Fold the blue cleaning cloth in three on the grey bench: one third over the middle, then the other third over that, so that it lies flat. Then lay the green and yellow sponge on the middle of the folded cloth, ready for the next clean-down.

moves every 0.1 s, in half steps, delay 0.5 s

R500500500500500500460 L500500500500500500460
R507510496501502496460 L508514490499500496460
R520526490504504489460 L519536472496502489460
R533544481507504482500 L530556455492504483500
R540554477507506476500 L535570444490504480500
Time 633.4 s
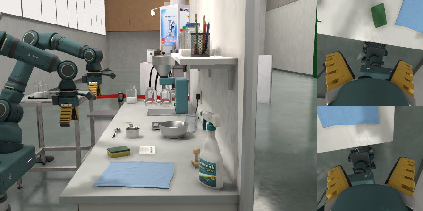C509 R417567562500600500499500400087e340490541 L425556651500600500499500400087e348490681

R544558475507508474463 L539574441489504478460
R544558477507508472500 L539574441489504476479
R546562474507508472500 L539576441489504476500
R544564475507508474500 L539576439491504477500
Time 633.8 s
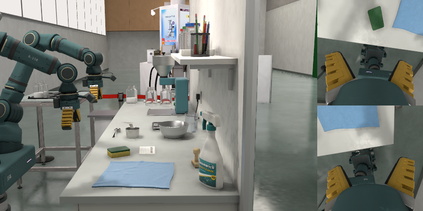C509 R421572560507600502497503400073e341491541 L428563646507600497497498400079e351491680

R542568477508506478500 L539578441492502479500
R537570480505504485500 L537580443492502481500
R529568484502504489500 L533582450493502487500
R524566487501502494500 L530586455496502491500
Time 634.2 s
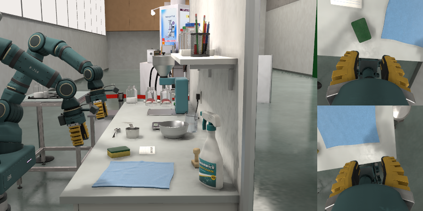C509 R430584555526596506492509401043e347493539 L437579633523597490494491401041e359494675

R518556490 L523574465
R513540491 L515554474
R505522497 L508530488
R502508500 L503512495
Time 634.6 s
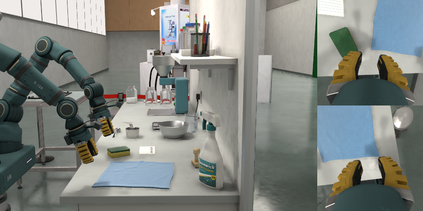C509 R438599551537592509490513401037e357499537 L445596621534593484491487401037e371500665

hold
hold
R500502500 L500502500
R502520498 L502520502
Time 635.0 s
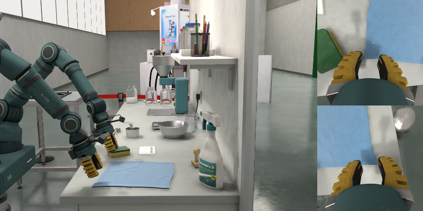C509 R441608549538592509490514401037e363503537 L448608615536592484490486401037e378506657

R504538497 L504538501
R505542497 L506544501
R504536497 L504538499
R500530498 L500530502
R500528500 L500526500
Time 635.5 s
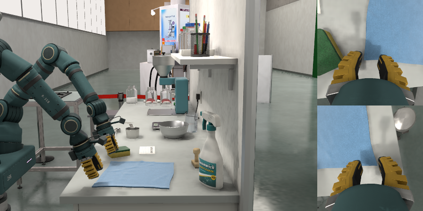C509 R441609549539592509490514401037e365504537 L448609615536592483490486401037e379507656

R500518500 L500516500
hold
hold
R502510508502500502462 L498510492498500500463
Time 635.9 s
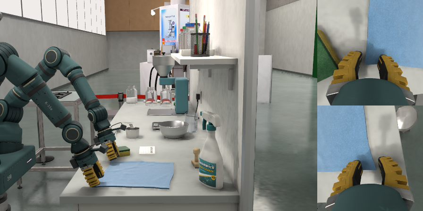C509 R442617548538592509490514401037e370508537 L449617615536592484490486401037e383511653

R501510516 L499508484
R502510522 L498510478
R502510522 L497510474
R502510520
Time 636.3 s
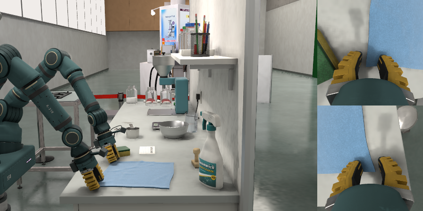C509 R442619548539592508490513401037e371508538 L449619616536592484490487401037e383511652

L501506494
R501506506
hold
hold
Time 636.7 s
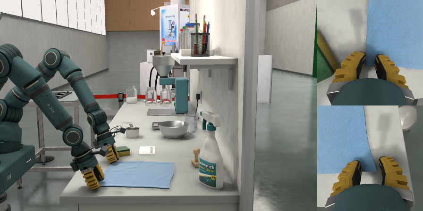C509 R442619550538592507490512401029e372508540 L449619613536592484490487401001e383512650

hold
R510482500499500506500 L509482496503500504500
R518462498496498511500 L518460498507502507500
R521454494494498511500 L521454504507500507500
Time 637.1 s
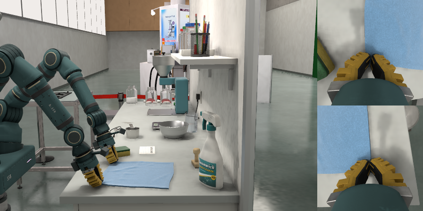C509 R442619551538592508490513401000e372508540 L449620613536592484490487401001e383512650

R517462494494500511500 L517462503507500505500
R514478497 L512478500505500503500
R506496499498500502500 L506494499
R500500500
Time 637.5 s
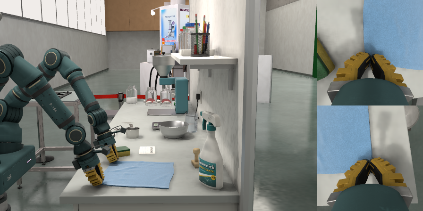C509 R444616551534594507490511401000e371508540 L451616612534593486490489401001e383511652

hold
hold
hold
hold
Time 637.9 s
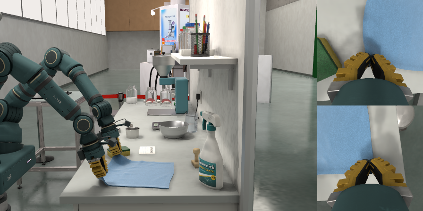C509 R447611551529595505490508401000e371507540 L453611612532594489490492401001e383511653

hold
hold
hold
hold
hold
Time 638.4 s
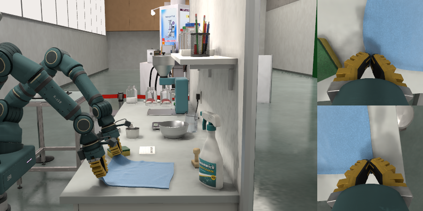C509 R447611551530595504490508401000e371507540 L453611613532594489490492401001e383511653

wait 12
R522480496496500509500 L520480500507500505500
R543462489491500518500 L541460502512500510500
R565460487491498524500 L561460500513502514500
R573472487493498528500 L573472497509502516500
R580496490498500529500 L578494494506500517500
R576520493502500528500 L575518495503500516500
R570542494501500526500 L568540492503500516500
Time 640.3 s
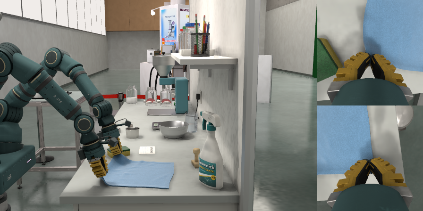C509 R450608550526597503490505401000e373508541 L456608612530595492490495401001e384512653

R558556492501500524500 L558554494503500514500
R542558496502500520500 L542554496500500510500
R528548496501500516500 L526544499500500508500
R512526500 L512524498
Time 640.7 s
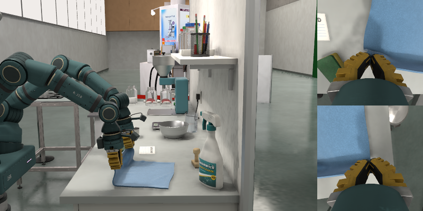C509 R465604547506600500490500401000e388523545 L471603612518598498490500401001e395527649

R504510499 L504508499
L500500500
hold
hold
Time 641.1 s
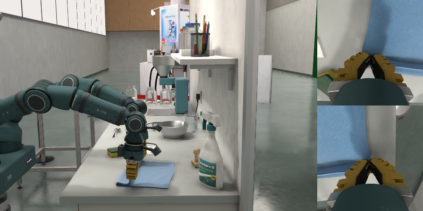C509 R476615546488599501490500401000e401547550 L482614611508600499490499401001e403548643

hold
hold
hold
hold
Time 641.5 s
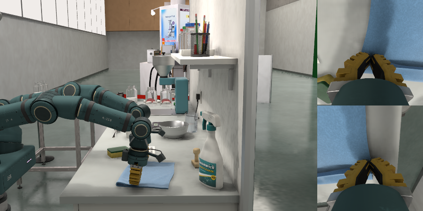C509 R477617546486599501490500400000e402550550 L483616611507600499489500401001e403550643

hold
hold
hold
hold
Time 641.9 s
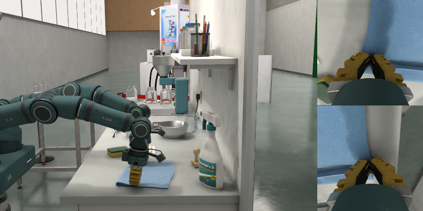C509 R477617546486599501490500401000e402549550 L483616611507600499489500401001e403550643

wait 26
R500500500500500500518 L500500500500500500518
hold
hold
hold
hold
hold
hold
hold
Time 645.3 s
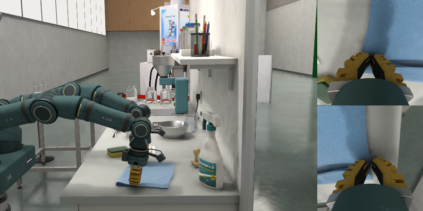C509 R477617546486599501490500401020e402549550 L483616611507600499489500401005e403550643

hold
R512478498500500500518 L514476499500500498518
R526458497501500496500 L528454498499498494500
R541460500501500485500 L542458496497498484500
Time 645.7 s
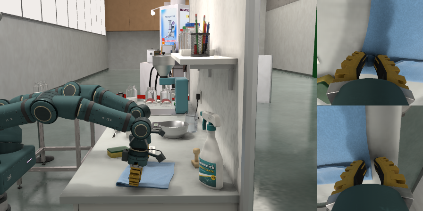C509 R477617546486599501490500401019e402549550 L483616611507600499489500401019e403550643

R547476499499502476500 L547480492496500472500
R551492500500502469500 L551494492495500466500
R553496499499500467500 L551498492495500464500
R551500500499500467500 L550502494493498465500
R551502500499500465500 L550502494492498463500
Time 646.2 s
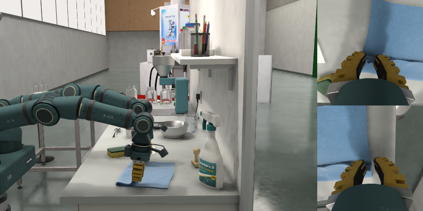C509 R482610546491600502490501401019e403552552 L488609610512599498490499400035e403552641

R551500498499502465500 L549500492492500463500
R549498498499502467500 L547498492495500464500
R547500499500500469500 L545500493493500467500
R539502500501500473500 L540502494494500471500
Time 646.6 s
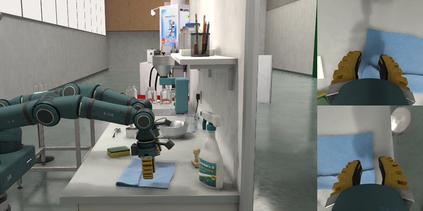C509 R493609546513599501489503401039e403552552 L499609609536593494490498400039e403551641

R522500500501500484500 L524502497496500482500
L508500498498500492500
hold
R500500500
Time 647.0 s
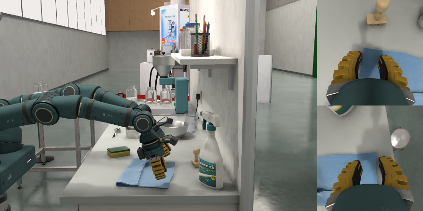C509 R503609546536593501490505401039e402551551 L509609607558581490490495401039e403551641

R500504500 L500504500
R498520498500506502500 L502518502500504500500
R498534498500510502500 L504534501500508500500
R498538500498506502500 L506538501500506500500
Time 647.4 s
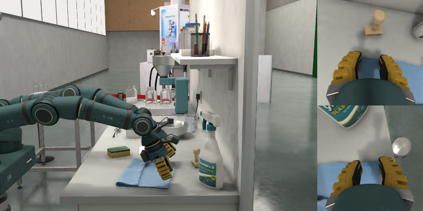C509 R506609546542591501490506401039e402551551 L512609607565575489489494401039e403552640

R498534500 L504534497500504500500
R498528498500502500500 L500526500
R500522498 L498524500
R500516500 L500516500
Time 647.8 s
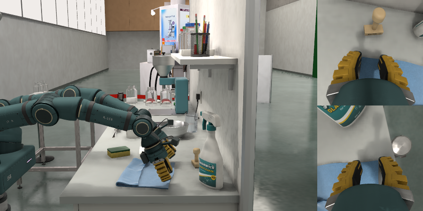C509 R506613545542591499486506401039e403553551 L512612607565575487487494401039e404555641

hold
hold
hold
R502506510500500502490 L500506490500500500490
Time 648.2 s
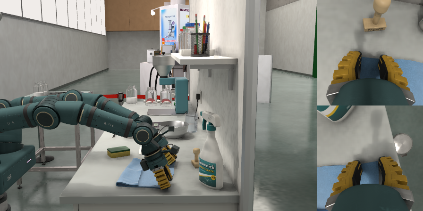C509 R505619545541591498485505401039e403555551 L513619607564575486485494401039e405559641

R504506520500500502490 L498506482500500500490
R505508525500500500490 L497508476500500500490
R505508524 L498508478
R503508516502498502490 L498508482
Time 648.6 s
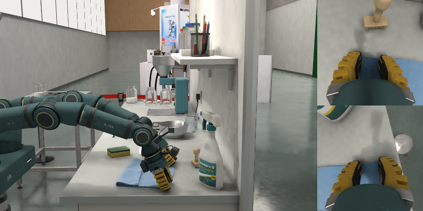C509 R505619545542591498485505401039e403555551 L513619607564575486485495401039e405559641

R502508508502498502490 L500508488498502502490
R501508504502500500490 L501508494498502502490
R501506504500500500500 L502506498500500500490
L502506498500500500500
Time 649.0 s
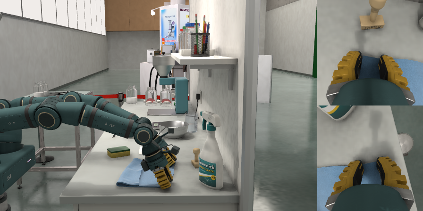C509 R506619549541591498484505401031e404556553 L512619604565575487486495401033e404560638

R503508504500500502490 L502508498500500500490
R500506500500500502490 L500508500500500502490
R500506500500500500490 L500508498500500502490
R502506500500500500490 L500508498498500500492
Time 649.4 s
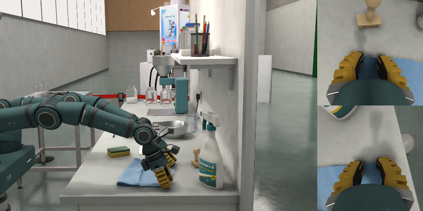C509 R506619549541591498485505401025e404556554 L512619602565575486485495401029e404561638

R500508502500500500491 L500508498498500500493
R500508502500500502492
R500506502500500502492
hold
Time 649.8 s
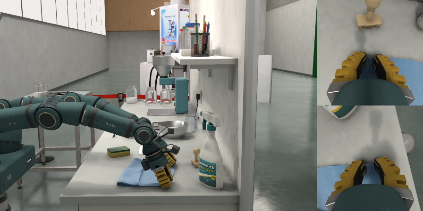C509 R506619550541591498485505401017e404556554 L512619603564575487485495401015e404561638

hold
hold
L502508498500500502490
hold
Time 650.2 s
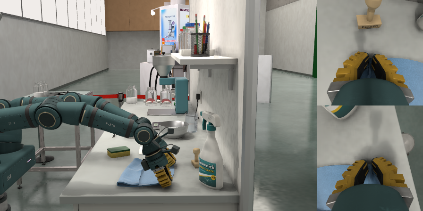C509 R506619550541591498484505401009e404556554 L512619603565575486485494401007e404560638

hold
hold
L500508498500500500500
hold
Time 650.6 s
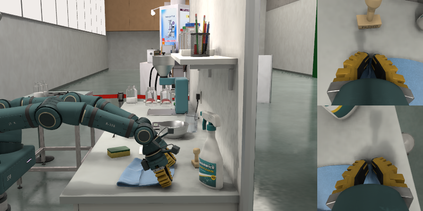C509 R506619550541591498484505401009e404556554 L512619603564575486485495401007e404561638

hold
hold
hold
R494482501500498498500 L494482501502500502500
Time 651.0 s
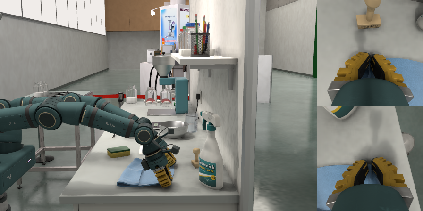C509 R506619550541591498484505401008e404556554 L512619602564575486485494401001e404561638

R486458503497498496500 L486458503505500503500
R480446502495500497500 L482446504505500503500
R478456502 L480456504503500504500
R488478502 L490478502
R496496499500500500500 L498494500
hold
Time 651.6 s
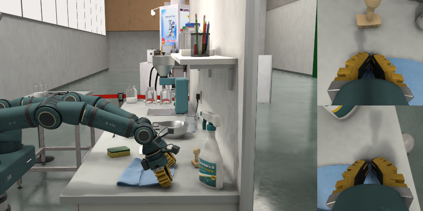C509 R505617550542591498485505401008e402550553 L512617602564576487485495401001e404556638

hold
hold
R502500500
R492488502498500498500 L492490502502500502500
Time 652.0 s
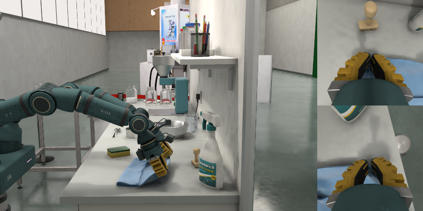C509 R502610550543590497485503401008e400542553 L508610603562577488485497401001e402549639

R472466504495500497500 L475468505505500503500
R450450506495500495500 L455452507505500505500e477426517
R435454509495500495500e449408492 L439454510504500507500e469414521
R429476511497500495500e448416496 L433476512504500509500e465422517
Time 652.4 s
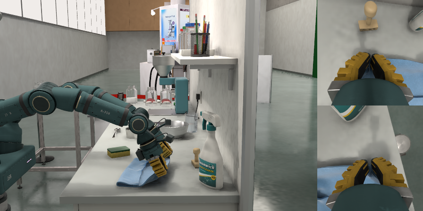C509 R502610550543590497485503401008e400542553 L508609603562577488485497401001e402549639

R425502511499500494500e452428504 L429504512504500509500
R427528511499500494500e462448512 L431530510502502510500
R436546509499500494500 L445548509502500508500
R453556508499500494500 L460556506502500508500
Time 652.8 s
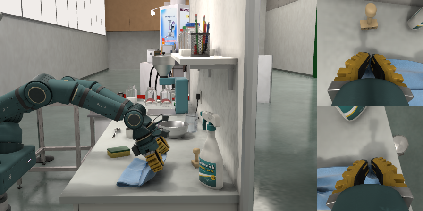C509 R495603551545589494485501401008e392527552 L502603604560579490485499401001e398536642

R468552504499500496500 L472552504501500506500
R480538502500500498500 L482536504501500504500
L494516501
R498504500 L500504500500500502500
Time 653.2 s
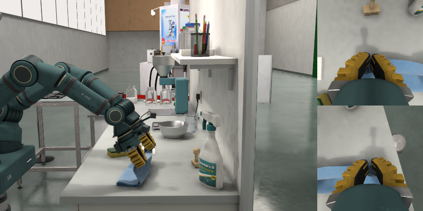C509 R479604554550586493485500401008e384515555 L487604606556583491485500401001e392525642

hold
hold
R500500500500500500513 L500500500500500500520
hold
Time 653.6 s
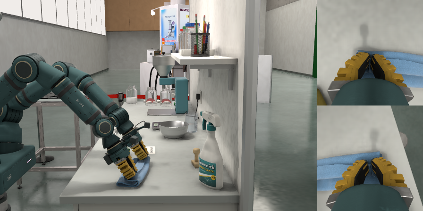C509 R473614554552585492485500401008e385515559 L482614607553585492485500401001e392526641

hold
hold
hold
hold
R492488502500500500497 L490486502
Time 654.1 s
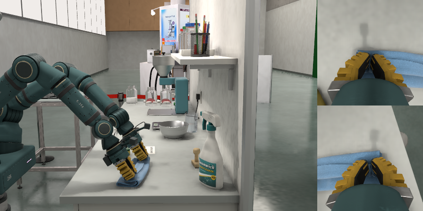C509 R473614555552585492485500401008e385515559 L482614607552585492485500401001e393526641

R476464503 L474464503
R466448505 L466448505
R470448504500500500508 L470450504
R484466503 L484466503
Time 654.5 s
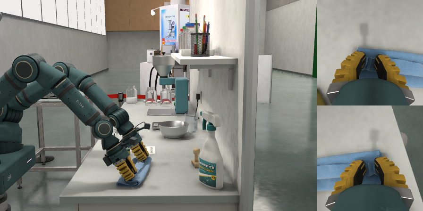C509 R473614554552585492485500401022e385515559 L482614607552585492485500401021e393526641

R496486501 L496486501
L500496500
hold
hold
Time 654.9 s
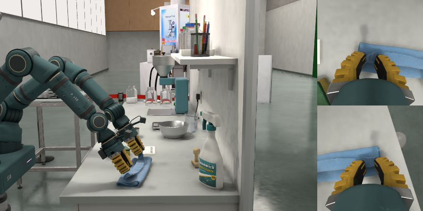C509 R467605555553585492485500401021e378508558 L476605608553585492485500401021e387518643

hold
hold
hold
hold
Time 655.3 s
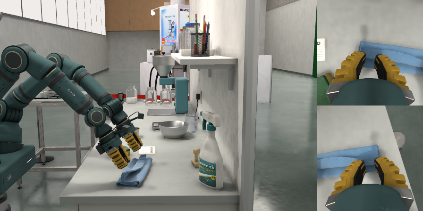C509 R466603555552585492485500401022e377507558 L476603608552585492485500401021e386516644

hold
hold
hold
hold
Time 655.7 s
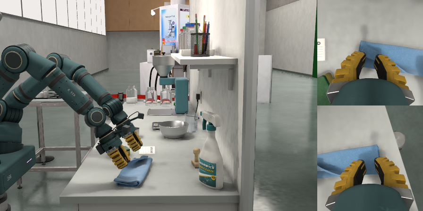C509 R466603555552585492485500401022e377507558 L476603608552585492485500401021e386516644

R489476504500500500540 L487472507
R477454515498498502540 L475446519
R471454547497492507540 L474440554500500502500
R477474578498486513540 L483456587501500504500
R488494592497482517540 L495474607501500506500
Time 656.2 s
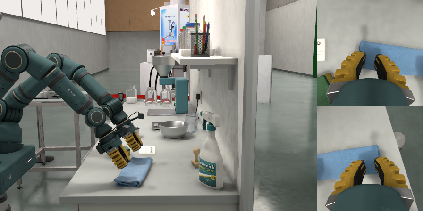C509 R466603555552585492485500401022e377507558 L476603608552585492485500401021e386516644

R489502596498482519525 L498478611502500508500
R487502597498482519500 L495476607499500506500
R487502599498480519500 L495476607499500506500
R490502600498480519500 L497476613501500506500
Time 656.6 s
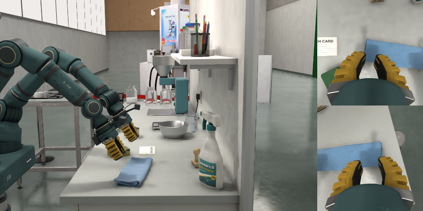C509 R461595564549587494491499400061e371502559 L471592619551585492485500401021e380508653

R490502600498480519500 L499476613501500506500
R487500599498480519500 L495476607501500506500
R487500597498482519500 L495478607501500506500
R488502600498482519500 L496476611501500506500
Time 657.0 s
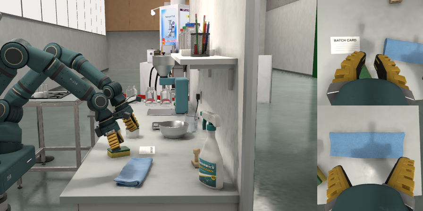C509 R459595585537593498505496400087e374503565 L470587642548588492485500401021e376505670

R489506598498480519500 L498478609501500506500
R489512596498480519500 L496476609501500506500
R489518596497482517500 L496478609501500506500
R489520594497482517500 L498476609501500506500
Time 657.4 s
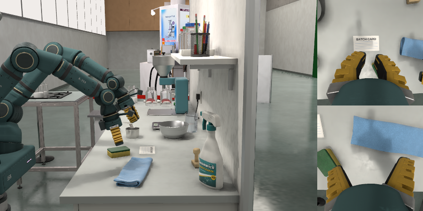C509 R456595606523597501520496402087e379507573 L469582666544590493485500401021e372505684

R491518586497482517500 L497478603501500506500
R493514567498486513500 L498484578
R493512546500492508500 L497488556500500502500
R496506521501496504500 L500494529
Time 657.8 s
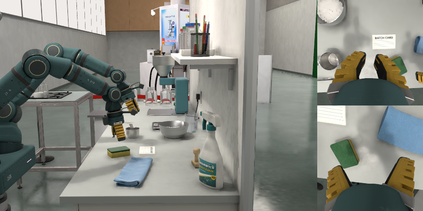C509 R454598627510599501534498406087e385515584 L469577689540591494485500401021e369506693

R499502506
hold
R500500500
R500504500 L498500500
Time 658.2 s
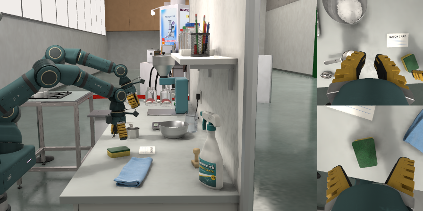C509 R452601642500600500543500410087e389524594 L468573706537593494485500401021e368509699

R498520502
R498540500
R498548500
R500548500
R500542500
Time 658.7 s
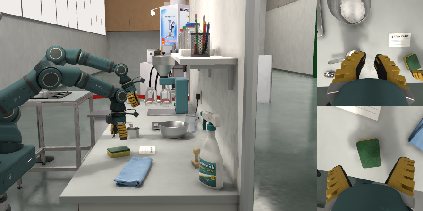C509 R452601643500600500544500410087e389524594 L468573708537593494485500401021e368509699

R500540500
R500536500
R500530500
R500520500
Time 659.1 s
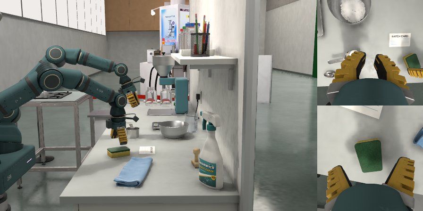C509 R452609643500600500544500410087e391528595 L468573708537593494485500401021e368509699

hold
hold
hold
R500498500500500500461
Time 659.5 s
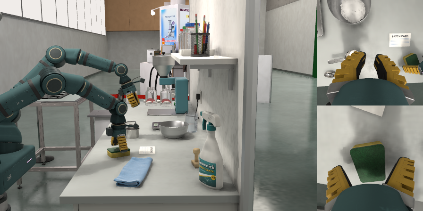C509 R452617643500600500544500410087e393531596 L468573708537593494485500401021e368509699

hold
hold
hold
hold
hold
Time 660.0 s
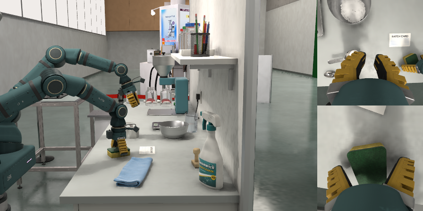C509 R452619643500600500544500410087e393532596 L468573708537593494485500401021e368509699

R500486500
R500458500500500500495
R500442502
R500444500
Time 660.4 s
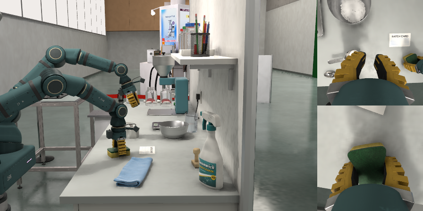C509 R452619643500600500544500410052e393532596 L468573708537593494485500401021e368509699

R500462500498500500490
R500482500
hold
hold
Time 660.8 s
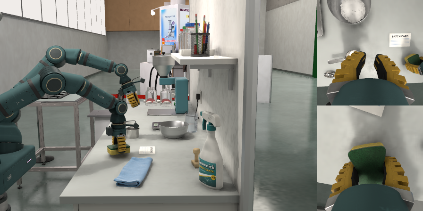C509 R452612643500600500544500410058e391528596 L468573708537593494485500401021e368509699

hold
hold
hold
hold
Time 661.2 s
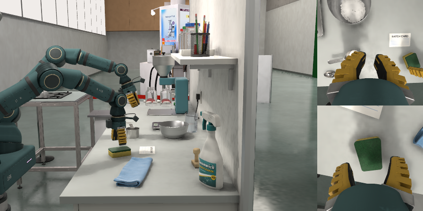C509 R452606643500600500544500410076e390526595 L468573708537593494485500401021e368509699

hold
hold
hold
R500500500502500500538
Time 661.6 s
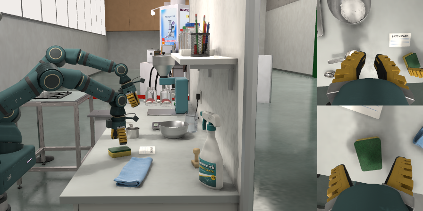C509 R452606643500600500544500410082e390526595 L468573708537593494485500401021e368509699

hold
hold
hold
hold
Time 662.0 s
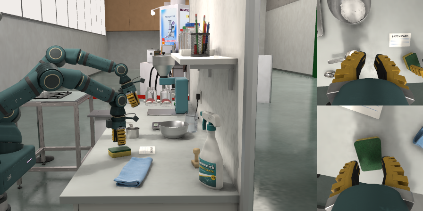C509 R452606643500600500544500410049e390526595 L468573708537593494485500401021e368509699

hold
R502510502
R505526503
R507540503498502500500
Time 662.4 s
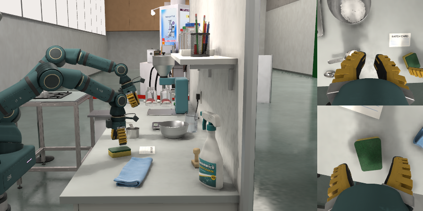C509 R452606643500600500544500410087e390526595 L468573708537593494485500401021e368509699

R504542501e515526501
R502540500e512522500
R500536498
R498526502
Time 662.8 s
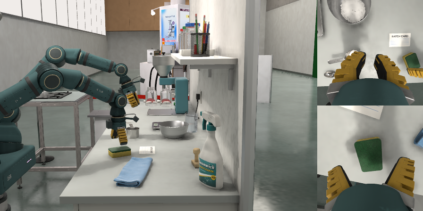C509 R452609644500600500544500410087e391528596 L468573708537593494485500401021e368509699

hold
R500502500
hold
hold
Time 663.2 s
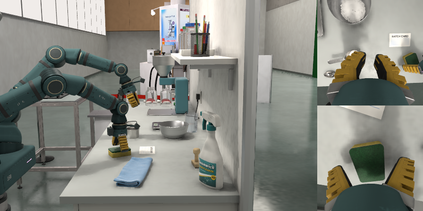C509 R453617644500600500543500410087e393533596 L468573708537593494485500401021e368509699

R500500500500500500461
hold
hold
hold
hold
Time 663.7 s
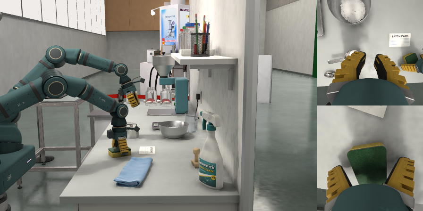C509 R453619644500600500543500410087e393533597 L468573708537593494485500401021e368509699

hold
hold
hold
R500486500500500500495
R500458500
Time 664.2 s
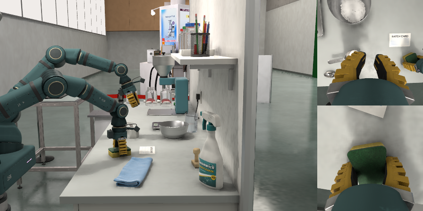C509 R453619644500600500543500410052e393533597 L468573708537593494485500401021e368509699

R500440500
R500442500
R500462500
hold
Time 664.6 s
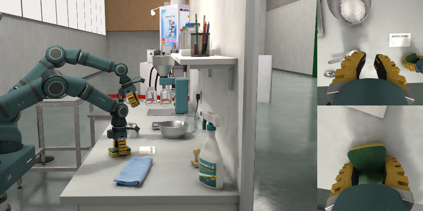C509 R453618644500600500543500410051e393533596 L468573708537593494485500401021e368509699

R500498500500500500508
hold
hold
hold
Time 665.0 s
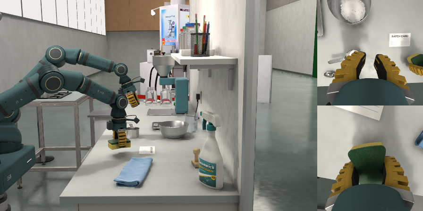C509 R453607644500600500543500410050e391528595 L468573708537593494485500401021e368509699

hold
hold
hold
R509486474500488500500
R519474445500476500500
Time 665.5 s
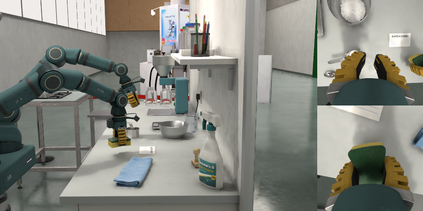C509 R453606644500600500543500410050e391527595 L468573708537593494485500401021e368509699

R527466423500468500500
R528468419500464502500
R530478418500462502500
R530490418500462500500
R532496416500462500500
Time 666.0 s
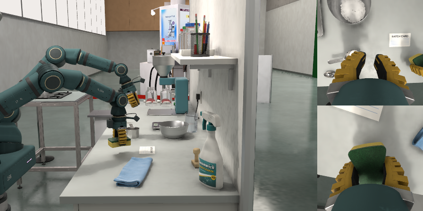C509 R454605640500600500548500412051e391526591 L468573708537593494485500401021e368509699

R530500416500462500500
R530502416500464500500
R530504416500464500500
R530508418500462500500
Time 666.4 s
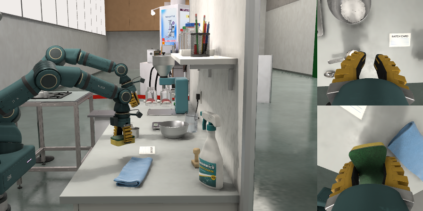C509 R460599623500600500570500428051e392524579 L468573708537593494485500401021e368509699

R530516416500462500500
R530526416500462498500
R529534421500464498500
R520544447500476500500
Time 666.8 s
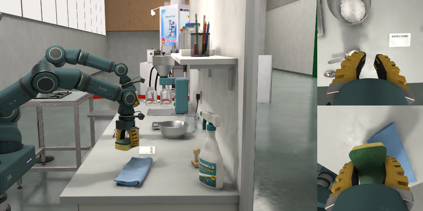C509 R467599605500600500587500450051e394527569 L468573708537593494485500401021e368509699

R509552476500488500500
R503546493
R500534498
R500518500
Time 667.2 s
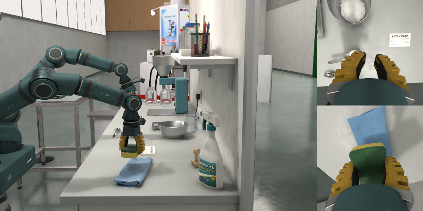C509 R473603587500600500597500476051e397532560 L468573708537593494485500401021e368509699

R500506500
hold
hold
R500500500500500500528
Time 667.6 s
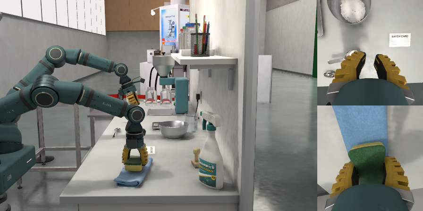C509 R475613582500600500599500485051e399537558 L468573708537593494485500401021e368509699

hold
hold
hold
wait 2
R500496500
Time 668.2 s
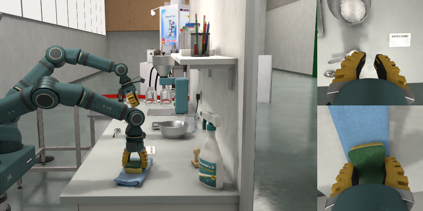C509 R475615582500600500599500484051e399538558 L468573708537593494485500401021e368509699

R500470500
R498442498
R485422489
R469418476
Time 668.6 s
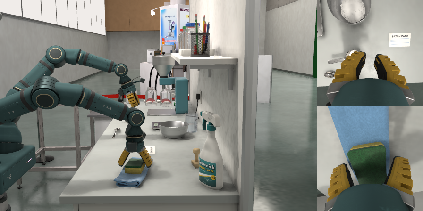C509 R475615582500600500599500484079e399538558 L468573708537593494485500401021e368509699

R453424459
R443438448
R438446445
R441450449
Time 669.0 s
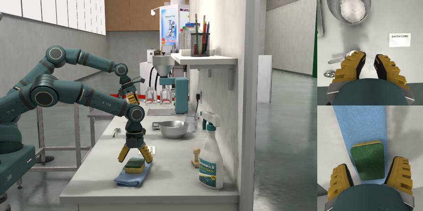C509 R474606581500600500599500484079e396532557 L468573708537593494485500401021e368509699

R453458459
R465472470
R483486485
R495496495
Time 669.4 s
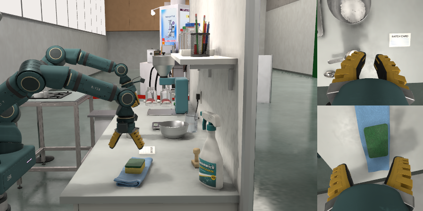C509 R464591573501600500599499485079e384517548 L468573708537593494485500401021e368509699

hold
hold
hold
hold
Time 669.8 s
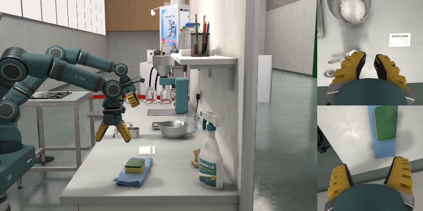C509 R455583565500600500599500484079e376510544 L468573708537593494485500401021e368509699

hold
hold
hold
hold
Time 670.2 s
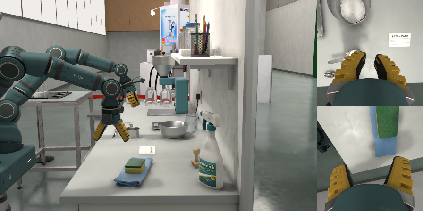C509 R455583565500600500599500484079e376510544 L468573708537593494485500401021e368509699

hold
hold
hold
hold
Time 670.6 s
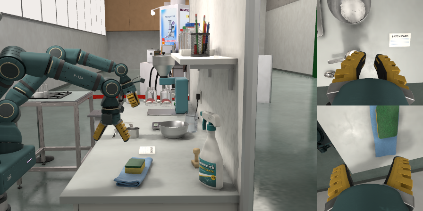C509 R455583565500600500599500484079e376510544 L468573708537593494485500401021e368509699

hold
hold
hold
hold
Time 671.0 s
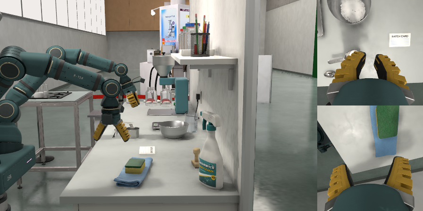C509 R455583565500600500599500484079e376511544 L468573708537593494485500401021e368509699

done
